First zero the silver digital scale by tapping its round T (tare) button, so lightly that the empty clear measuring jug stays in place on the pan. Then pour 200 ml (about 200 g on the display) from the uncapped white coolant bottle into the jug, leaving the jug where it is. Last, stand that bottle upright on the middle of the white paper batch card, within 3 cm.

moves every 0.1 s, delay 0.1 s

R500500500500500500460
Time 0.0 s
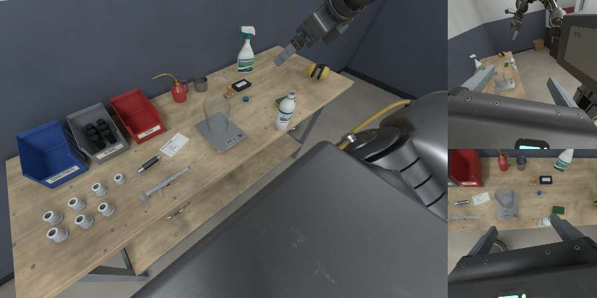C554 R542555372470581551568481570110e620503315 L424542287587520544534539415110e355574212

R499503500499502502460
R498508501497506504460
R498513502494510507500
R497517503492513509460
R495524503489518512460
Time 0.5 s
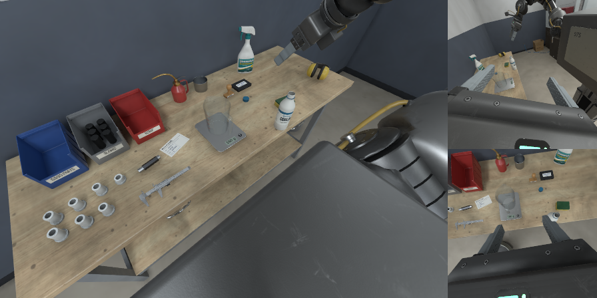C554 R541560373469582548579494561066e620505318 L424542287587520544534539415110e355574212

R493531504486523516460
R491537505484527520460
R491539506483530521463
R491540506482531522500
R491539506482531522500
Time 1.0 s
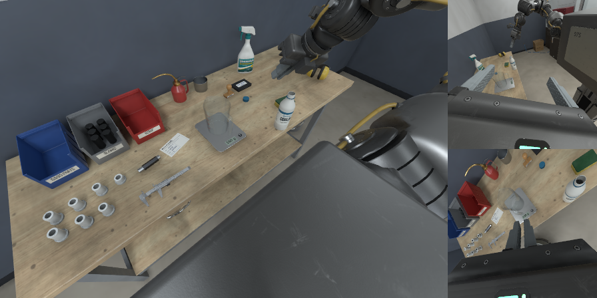C554 R536580375462583540592537511000e621521329 L424542287587520544534539415110e355574212

R490539506482531521500
R491538506483530521500
R490538506483531521500
R491538506482531522500
R491539506482531522500
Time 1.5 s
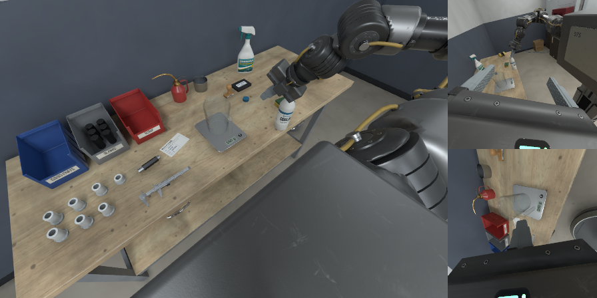C554 R531602379451579538558561447000e622535333 L424542287587520544534539415110e355574212

R492538507482531521500
R492538508482530521500
R491538508483531522500
R492538508483531522500
R492538508483530522500
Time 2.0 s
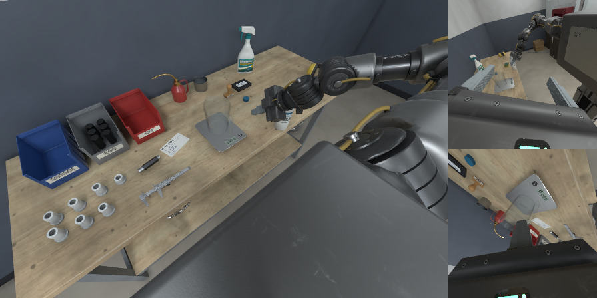C554 R526623383444571543491547412000e620545338 L424542287587520544534539415110e355574212

R492537508483529521500
R493536508483529520500
R494530507486525517500
R495524505489519513500
R497517503492514510500
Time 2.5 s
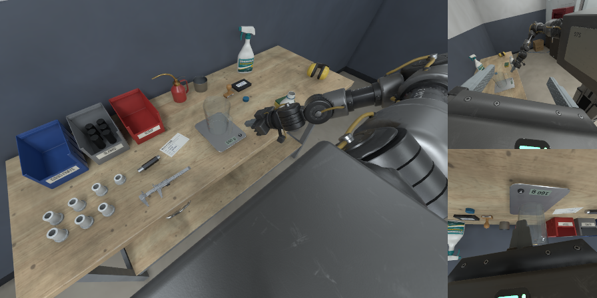C554 R523641387444565551439509421000e615561342 L424542287587520544534539415110e355574212

R498513502494511508500
R499509501496507505500
hold
hold
R499500500
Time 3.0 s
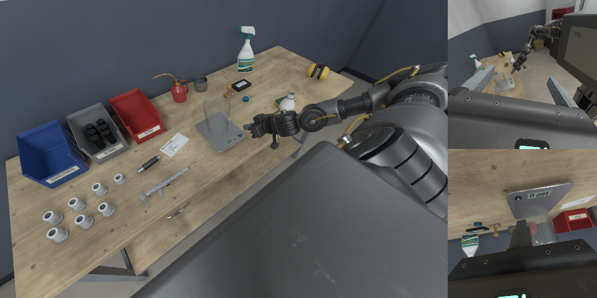C554 R522645388445564553431499428000e614565343 L424542287587520544534539415110e355574212

R498503502
R495508505
R492516509
R489522511
R491522509
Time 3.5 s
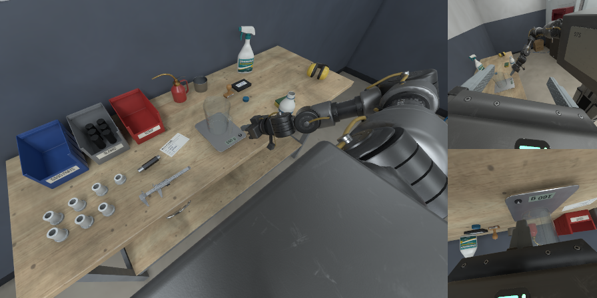C554 R519651391445564553431500428000e611572344 L424542287587520544534539415110e355574212

R494520506
R497517503
R499514501
R500511500
R500509499
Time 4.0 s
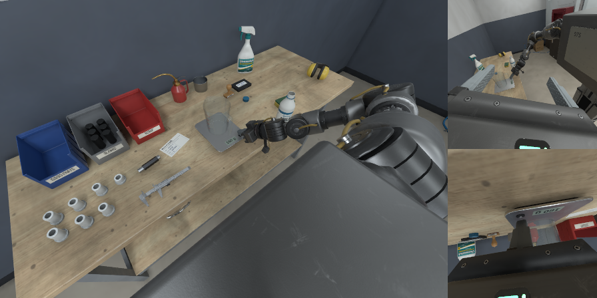C554 R517660393445564553431500428000e608580345 L424542287587520544534539415110e355574212

R500505500
hold
hold
hold
R502498498
R504492496
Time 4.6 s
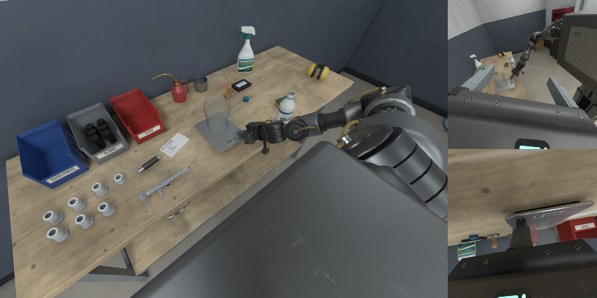C554 R517661393445564553431500428000e608580345 L424542287587520544534539415110e355574212

R507483494
R512475491
R522473489501501501500
R533473490502503501500
R542483495503505502500
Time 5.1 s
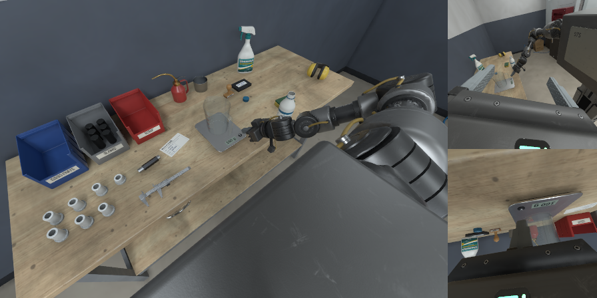C554 R525650388445563554430500429000e616565342 L424542287587520544534539415110e355574212

R548494500503506503500
R551501503503507503500
R551503504504507503500
R551503505504507503500
R550502504504507503500
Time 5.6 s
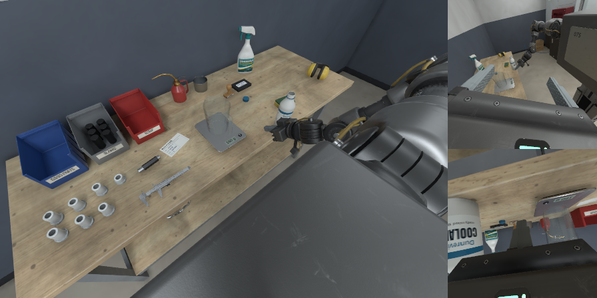C554 R551648389449558564422500438000e620554338 L424542287587520544534539415110e355574212

R551502504504508502500
R549503503504508502540
R542503503503506502540
R534502503503505502540
R523501502502504502540
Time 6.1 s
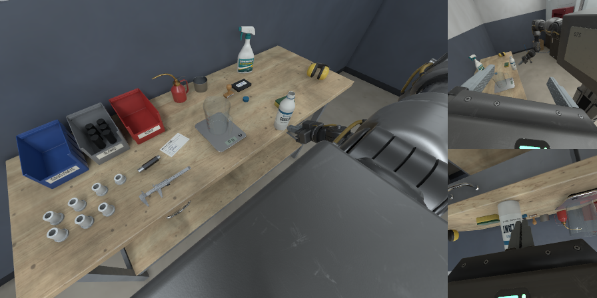C554 R576649391455551573415500448016e621553337 L424542287587520544534539415110e355574212

R514501500501502501540
R506500500501501500540
R502500500500501500540
R500500500500500500537
hold
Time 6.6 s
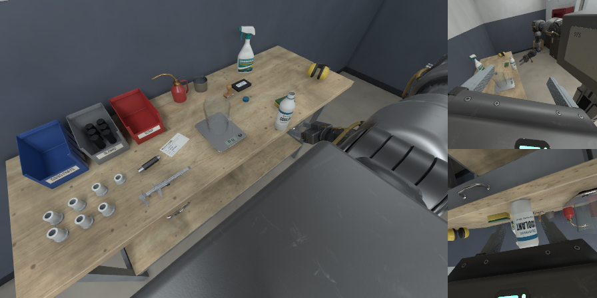C554 R582649391457550575413500450088e621554337 L424542287587520544534539415110e355574212

hold
R498501504
R495503510
R491506518
R487508525
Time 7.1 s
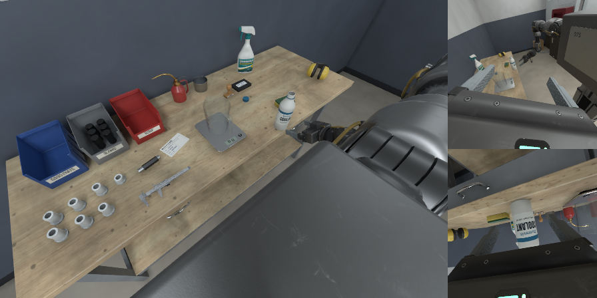C554 R580650394456549575413500450103e620556338 L424542287587520544534539415110e355574212

R484508529
R483507531
R485505527
R487503523500501500483
R490502516
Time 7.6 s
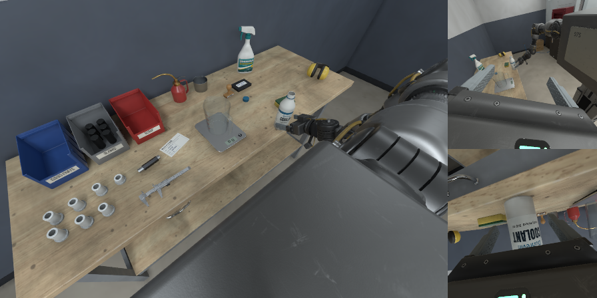C554 R572654409456549575413500450103e619563339 L424542287587520544534539415110e355574212

R493501511
R497501505
hold
hold
R500499500500500499469
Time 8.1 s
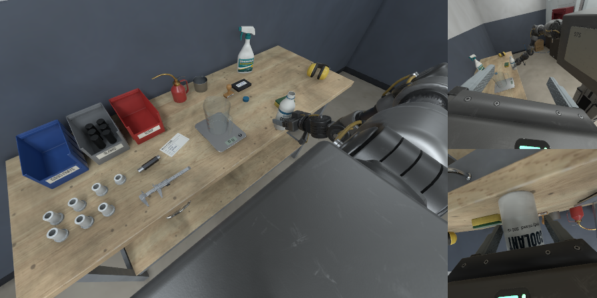C554 R569654414457549576413500451086e618565339 L424542287587520544534539415110e355574212

hold
hold
hold
hold
hold
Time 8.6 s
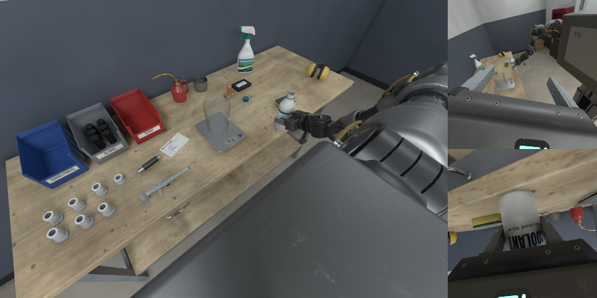C554 R569654414457550576413500451065e618564339 L424542287587520544534539415110e355574212

R499496499
R498492498
R496482498
R494473497500499501500
R489465492499498501500
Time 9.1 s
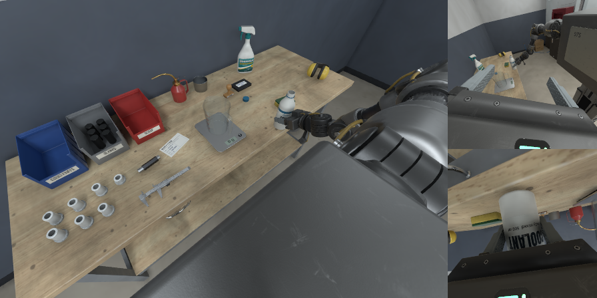C554 R568650413457550575413500451065e619558339 L424542287587520544534539414110e355574211

R483462486499496501500
R473464478497492502500
R464471469494488503500
R460478464492485504500e503478494
R459484462491484504500
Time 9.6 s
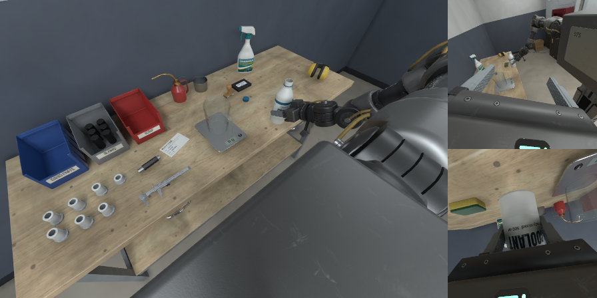C554 R555633402446554565421493439065e620542337 L424542287587520544534539415110e355574212

R458486462491483504500
R457486463491483505500
R455486466491483505500
R455486470492483504500
R453485472491483504500
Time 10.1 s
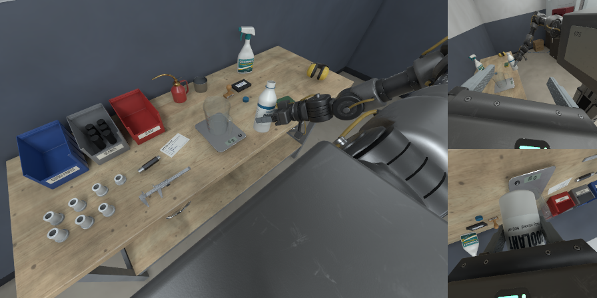C554 R532627383426557536443477421065e620540337 L424543287587520544534539415110e355574211

R452485474491483504500
R452485478491484504500
R451485480491484505500
R453487483489485505500
R457489484488486504500
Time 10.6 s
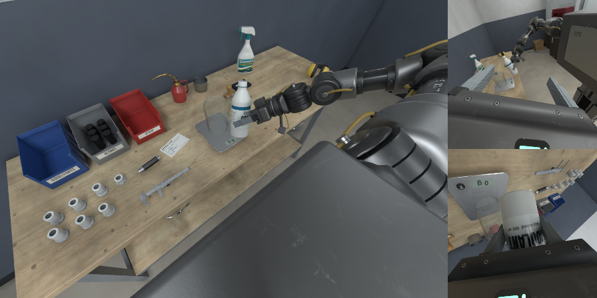C554 R506620370416555502471459413065e615558343 L424543287587520544534539415110e355574212

R464492485486489503500
R473496487484491502500
R483501490483494502500
R492504492482498501500
R498505494482500499500
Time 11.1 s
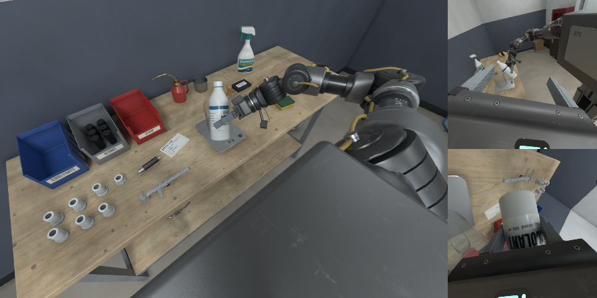C554 R492618364416547473487434426065e604574350 L424543287587520544534539415110e355574211

R500504495482500499500
R500502496482500499500
R500500496482500499500
R500496496483500499500
R500493497484500500500
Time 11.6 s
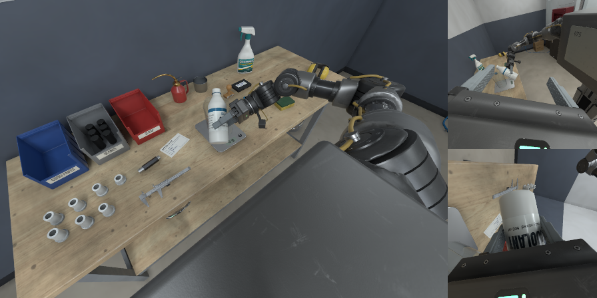C554 R491620361417537458485413453065e600579351 L424543287587520544534539415110e355574211

R501493497487500500500
R501494498490500500500
R500496498494500500500
R500497499496500500500
hold
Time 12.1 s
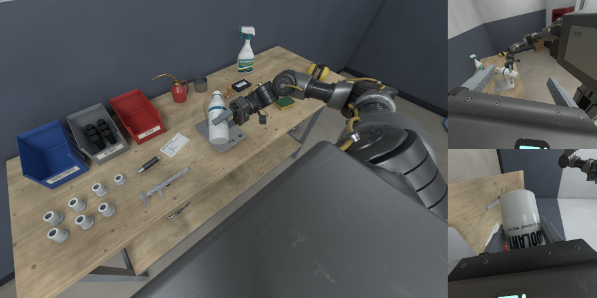C554 R491617360417529452484406471065e598581351 L424543287587520544534539415110e355574211

hold
hold
hold
hold
hold
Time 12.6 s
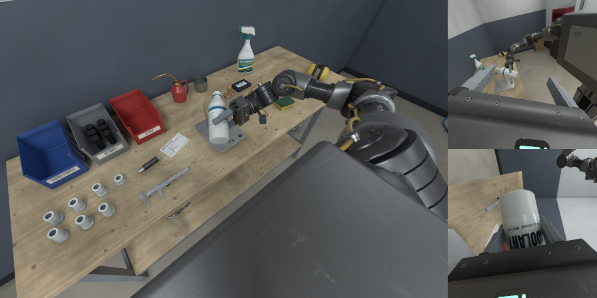C554 R492617360417528451485405472065e598581351 L424543287587520544534539415110e355574211

hold
hold
hold
hold
hold
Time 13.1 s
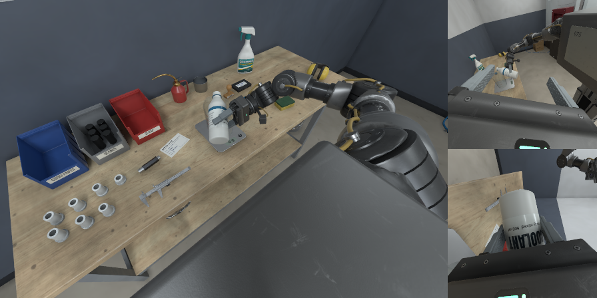C554 R492617360417528451485405472065e598581351 L424543287587520544534539415110e355574211

R500497499497500500500
R500495499494500500500
R500495500493500500500
R500495501494500500500
R500495501496500500500
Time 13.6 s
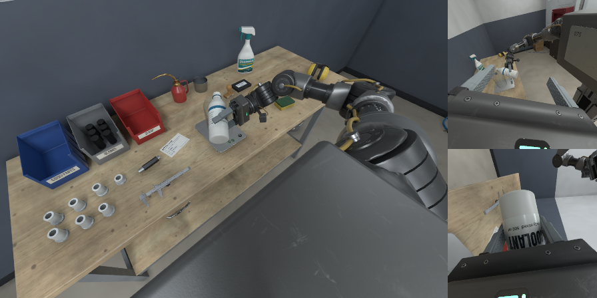C554 R492616360417524449484403480065e597582352 L424543287587520544534539415110e355574211

R500496501498500500500
R500497500498500500500
hold
R500498500
hold
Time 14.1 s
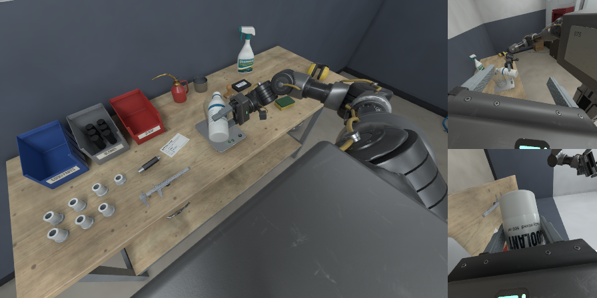C554 R491615361418522448484403484065e597583352 L424543287587520544534539415110e355574211

hold
R500499499
hold
hold
hold
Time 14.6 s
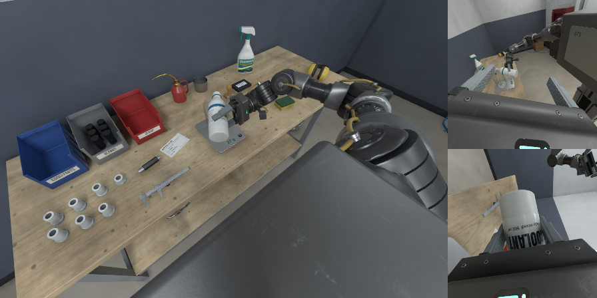C554 R491615361418522448484403484065e597583352 L424543287587520544534539415110e355574211

R500498499
hold
hold
hold
hold
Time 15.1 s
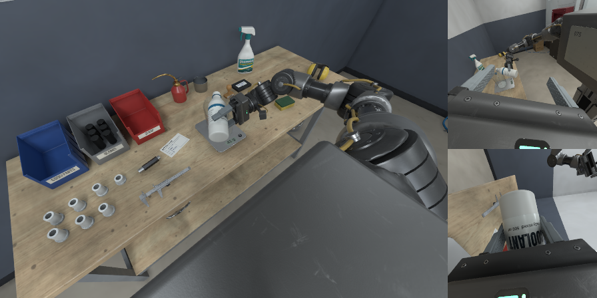C554 R491614361418522448484403484065e597583352 L424543287587520544534539415110e355574211

hold
hold
R500498500499500500500
R500497500497500500500
R500496500
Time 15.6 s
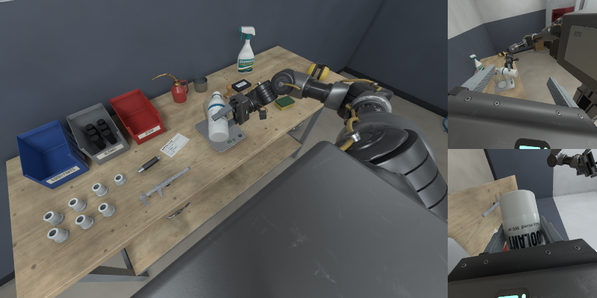C554 R491614361418522448483402486065e596583352 L424543287587520544534539415110e355574211

R500497500499500500500
R500498500499500500500
R500498500498500500500
R500498500
R500497500499500500500
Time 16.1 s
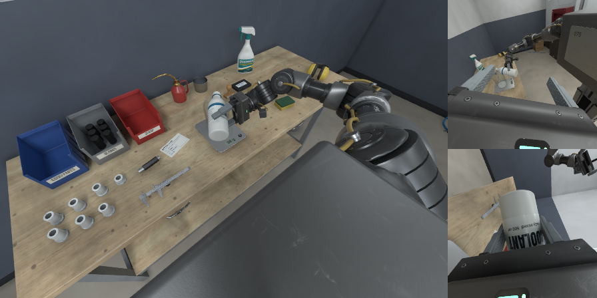C554 R491613361418520447483402489065e596583352 L424543287587520544534539415110e355574211

R500497500499500500500
R500498500499500500500
R500498500
hold
hold
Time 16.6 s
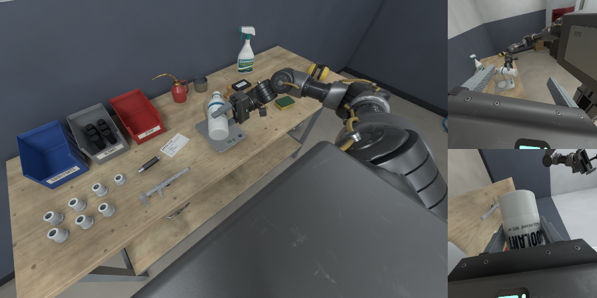C554 R491613361418519447483402491065e596583352 L424543287587520544534539415110e355574211

hold
hold
hold
R500499500499500501500
R500498500
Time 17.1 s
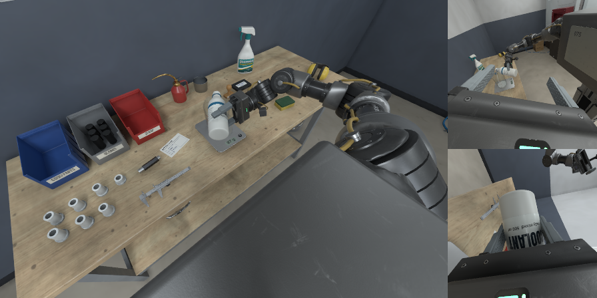C554 R491612361418519447483402491065e596583352 L424543287587520544534539415110e355574211

R500498500499500500500
hold
hold
hold
hold
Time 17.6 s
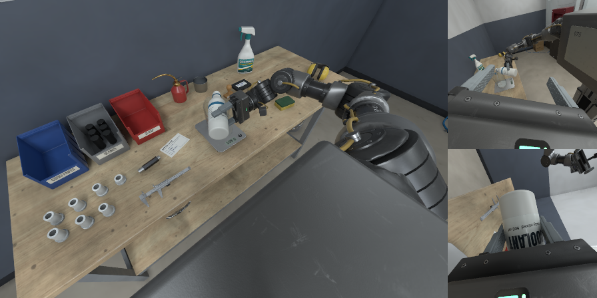C554 R491612362418518446483402492065e596583352 L424543287587520544534539415110e355574211

R500498500499500500500
hold
hold
hold
hold
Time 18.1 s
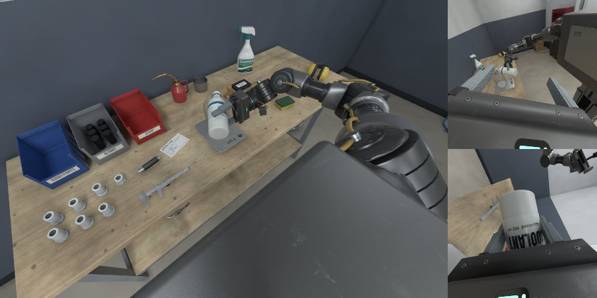C554 R491612362418518446483402493065e595583352 L424543287587520544534539415110e355574211

hold
R501507497508500501500
R501513494516500501500
R501514496519500501500
R501512500519500501500
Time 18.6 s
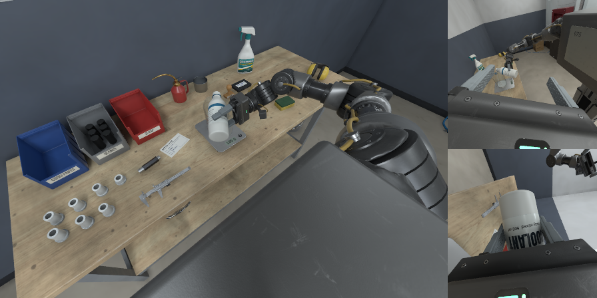C554 R491616360418525449484404479065e598582351 L424543287587520544534539415110e355574211

R500510504519500501500
R499509506519500501500
R500507503518500501500
R501506498518500502500
R501503495516500502500
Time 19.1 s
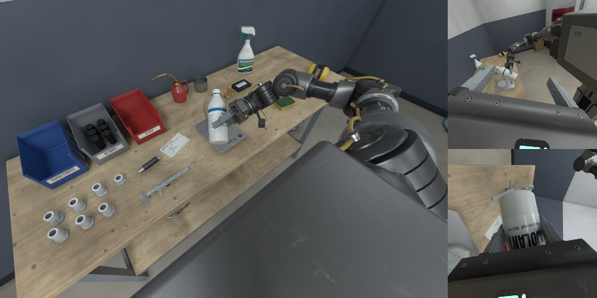C554 R491621362417539461486417446065e601579350 L424543287587520544534539415110e355574211

R501502496514500501500
R501501498510500500500
R500500499506500500500
hold
hold
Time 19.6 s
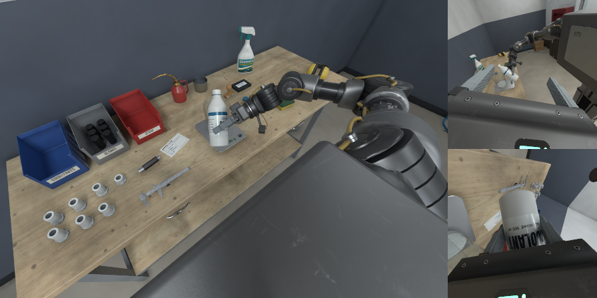C554 R491622361416546469487429431065e603577349 L424543287587520544534539415110e355574211

hold
hold
hold
hold
R500498500494500500500
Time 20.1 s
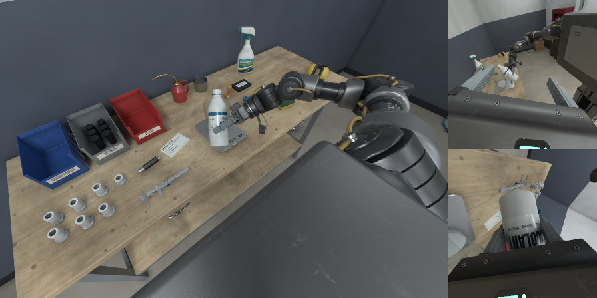C554 R491622361416545469487429431065e603577349 L424543287587520544534539415110e355574211

R500497501488500500500
R500495503484500500500
R499494503483500499500
R499492501482500499500
R500491496481500499500
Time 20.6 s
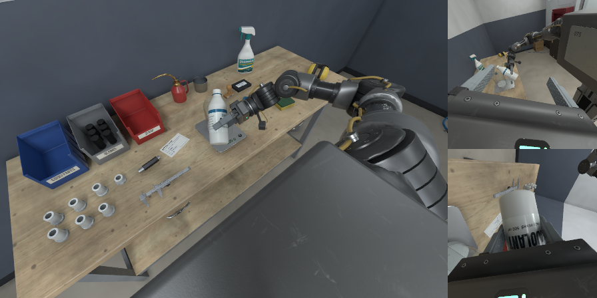C554 R491620362417537459486414451065e599580351 L424543287587520544534539415110e355574211

R501489494481500499500
R501488495482500499500
R500486499482499499500
R499486503483500499500e494502504
R499488504487500500500
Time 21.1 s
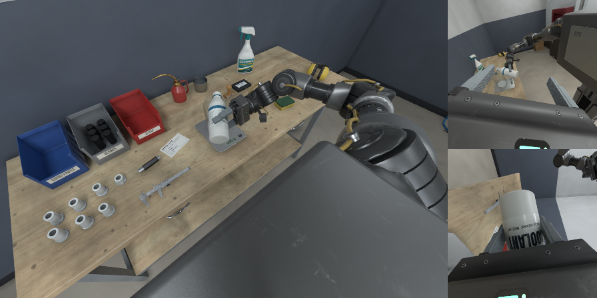C554 R491614361418523448484403484065e596582352 L424543287587520544534539415110e355574212

R500491503491500500500
R500494502495500500500
R500496501498500500500
R500498500499500500500
R500498500499500500500
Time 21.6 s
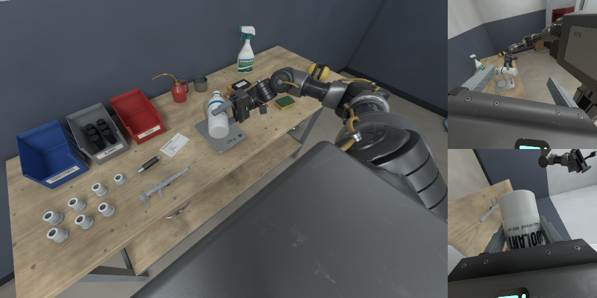C554 R491611362418517446483402496065e595583353 L424543287587520544534539415110e355574212

hold
R500498500499500500500
hold
R500499500
hold
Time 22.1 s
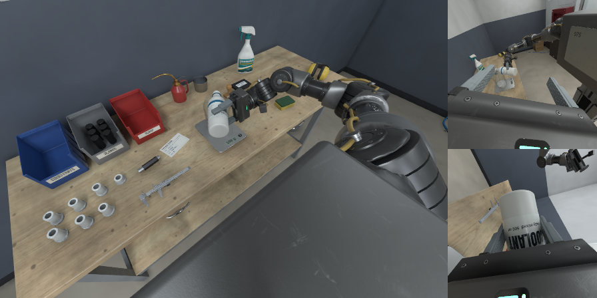C554 R491610362418516445483402498065e595583353 L424543287587520544534539415110e355574212

R500499500
hold
hold
hold
hold
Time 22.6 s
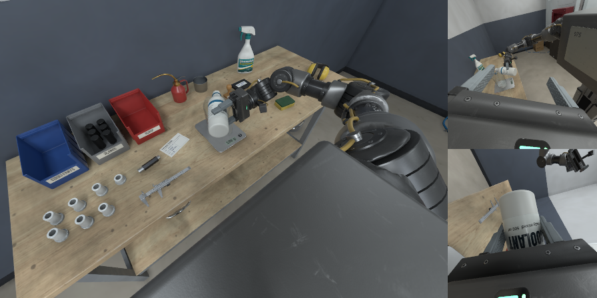C554 R491610362418516445483402498065e595583353 L424543287587520544534539415110e355574212

hold
R500499500499500500500
hold
R500498500
hold
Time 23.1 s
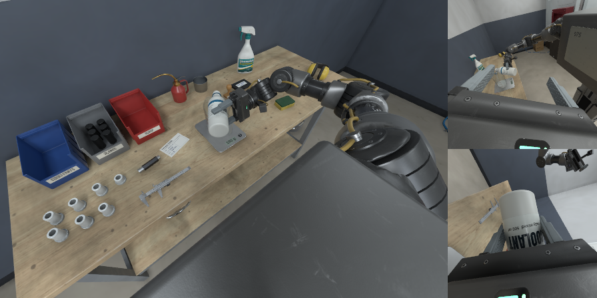C554 R491610362418515445482402499065e595583353 L424543287587520544534539415110e355574212

R500499499
R500506496506500501500
R500512494514500501500
R501514494517500501500
R501513495517500501500
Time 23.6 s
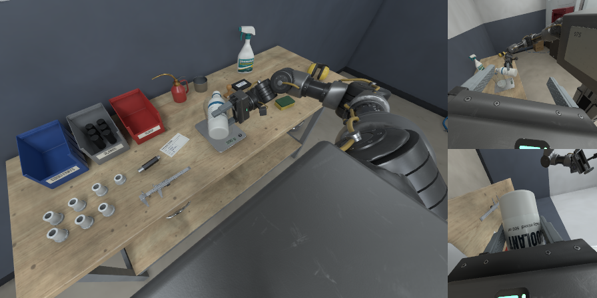C554 R491613361418521447484402486065e597582352 L424543287587520544534539415110e355574212

R500511499517500501500
R500510503517500501500
R500509505517500501500
R500508505517500501500
R500506501516500501500
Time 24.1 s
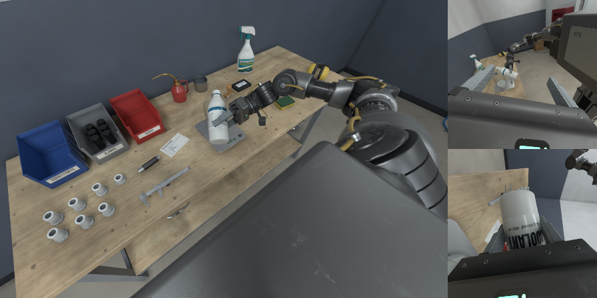C554 R491620362417535457486412455065e599579351 L424543287587520544534539415110e355574212

R501504496516500501500
R501503496515500501500
R501502497512500501500
R500501498508500501500
R500500499506500501500
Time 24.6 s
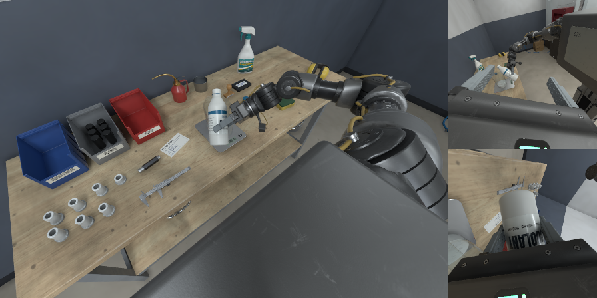C554 R491622361417544467487426433065e603577350 L424543287587520544534539415110e355574212

R500500500
hold
hold
hold
hold
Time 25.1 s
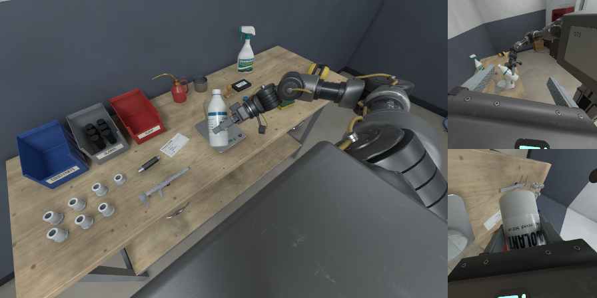C554 R491622361416545469487429431065e603576349 L424543287587520544534539415110e355574212

hold
hold
hold
hold
hold
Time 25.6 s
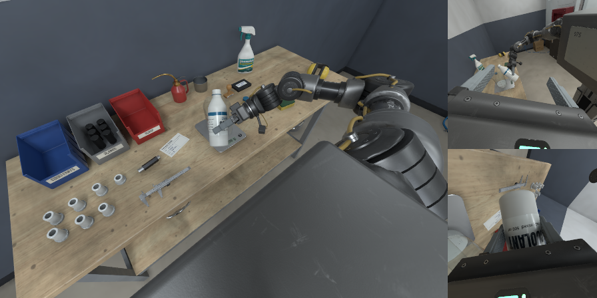C554 R491622361416545469487429431065e603576349 L424543287587520544534539415110e355574212

hold
hold
R498499501501501500500
R496500502503502500500
R492501503505502499500
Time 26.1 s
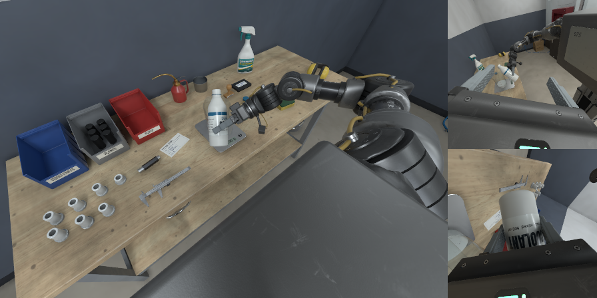C554 R491622361416546470487430430065e603577350 L424543287587520544534539415110e355574212

R488502505507503499500
R483502507510505499500
R479502508512506498500
R476503510515507498500
R473503511516508498500
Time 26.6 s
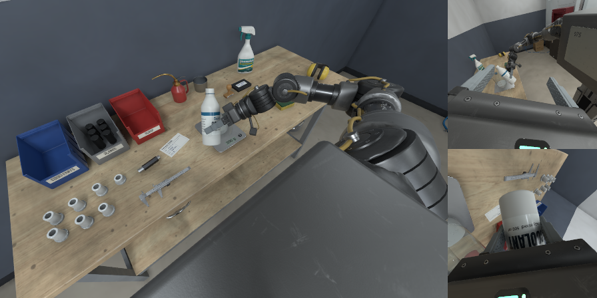C554 R482624365416552486479444420065e598581352 L424543287587520544534539415110e355574212

R471504512516508498500
R470505513516508498500
R468507514517508498500e470520507
R464508515517508498500
R460510516516508498500
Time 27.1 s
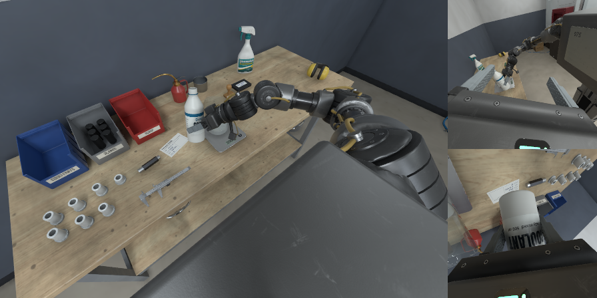C554 R465627372418555515465472411065e583592355 L424542287587520544534539415110e355574212

R456514517515508498500
R454517516514507498500
R457520515512506498500
R467525512509504499500
R478530508507503500500
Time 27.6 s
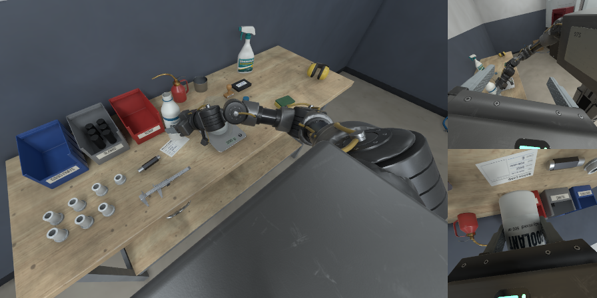C554 R443636381423551538453496412065e560608352 L424542287587520544534539415110e355574212

R489532504e487516489
R497529500
R501524499
R501518499
R501512500
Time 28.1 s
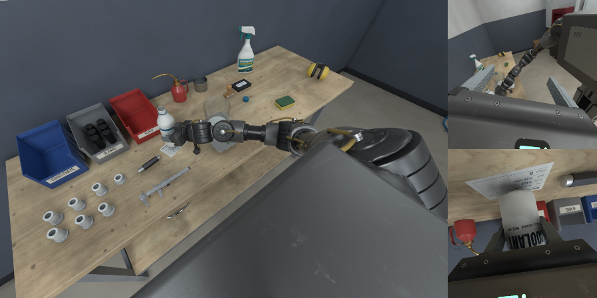C554 R438651382424549542452500413065e556615347 L424542287587520544534539415110e355574212

R501508499
R500503499
hold
hold
hold
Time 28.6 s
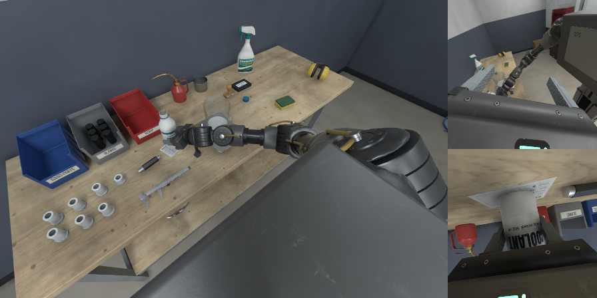C554 R438655382424549542452500413065e556615347 L424542287587520544534539415110e355574212

R501500500500500500531
hold
hold
R500500500
hold
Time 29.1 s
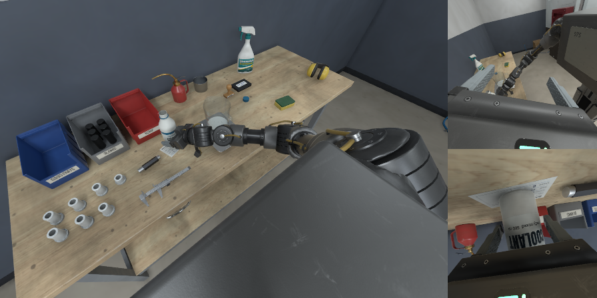C554 R438654382424549542452500413096e556615347 L424542287587520544534539415110e355574212

hold
R502499498
R507498496
R515497492
R524495487
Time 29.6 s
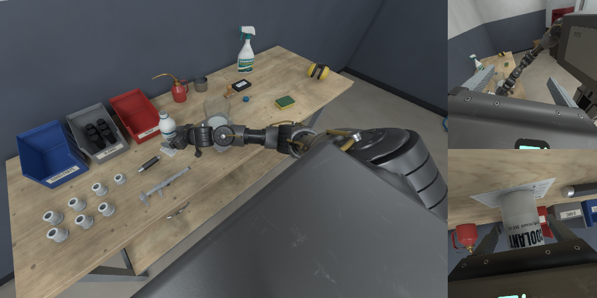C554 R440654381424549542452499413096e559615346 L424543287587520544534539415110e355574212

R532491481
R536485477e538490498
R536477474e538485500
R532469473
R524466476
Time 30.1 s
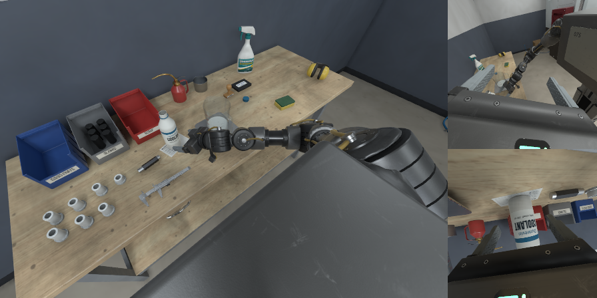C554 R458645369424550542451500413096e578609346 L424542287587520544534539415110e355574212

R518469480
R513477485
R509484491
R504491496
R501496498
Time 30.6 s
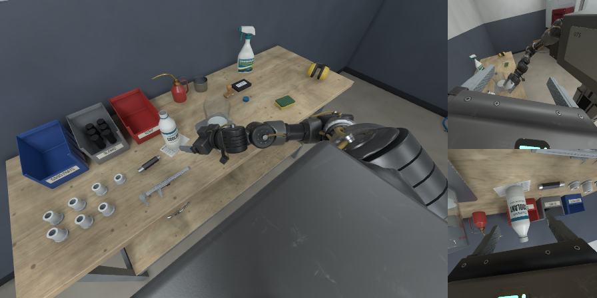C554 R466632361424549542451500413096e585603347 L424542287587520544534539415110e355574212

hold
hold
hold
hold
hold
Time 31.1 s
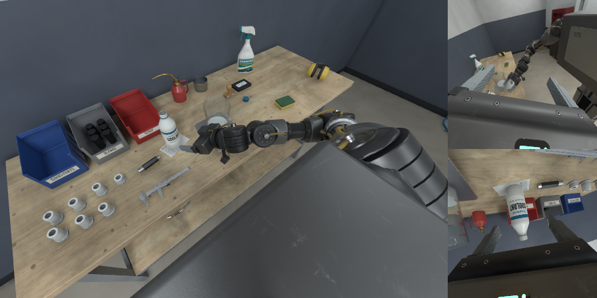C554 R466632361424549542452500413096e585603347 L424542287587520544534539415110e355574212

R500500501
hold
R500500500
hold
hold
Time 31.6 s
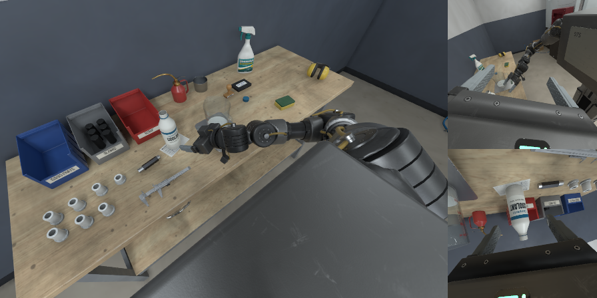C554 R466632361424549542452500413096e585603347 L424542287587520544534539415110e355574212

hold
hold
hold
hold
hold
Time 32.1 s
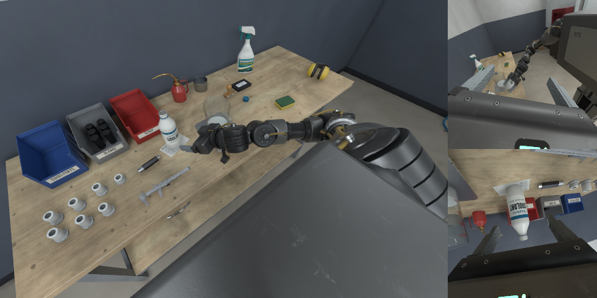C554 R466632361424549542452500413096e585603347 L424542287587520544534539415110e355574212

hold
hold
hold
hold
hold
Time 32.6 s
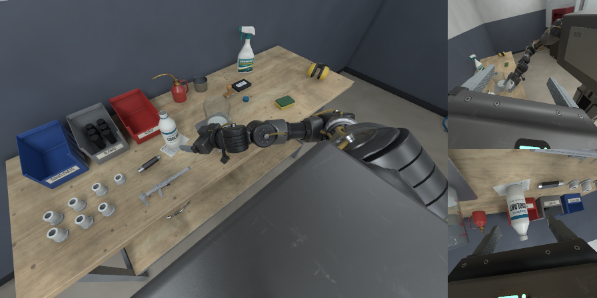C554 R466632361424549542452500413096e585603347 L424542287587520544534539415110e355574212

hold
hold
hold
hold
hold
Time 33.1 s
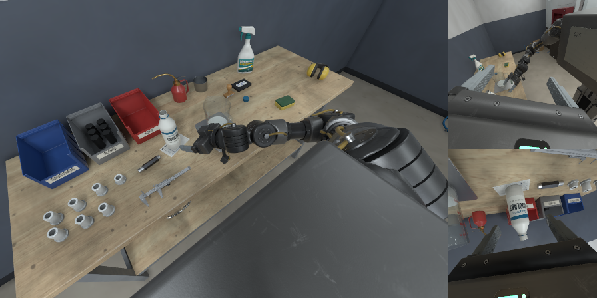C554 R466632361424549542452500413096e585603347 L424542287587520544534539415110e355574212

done
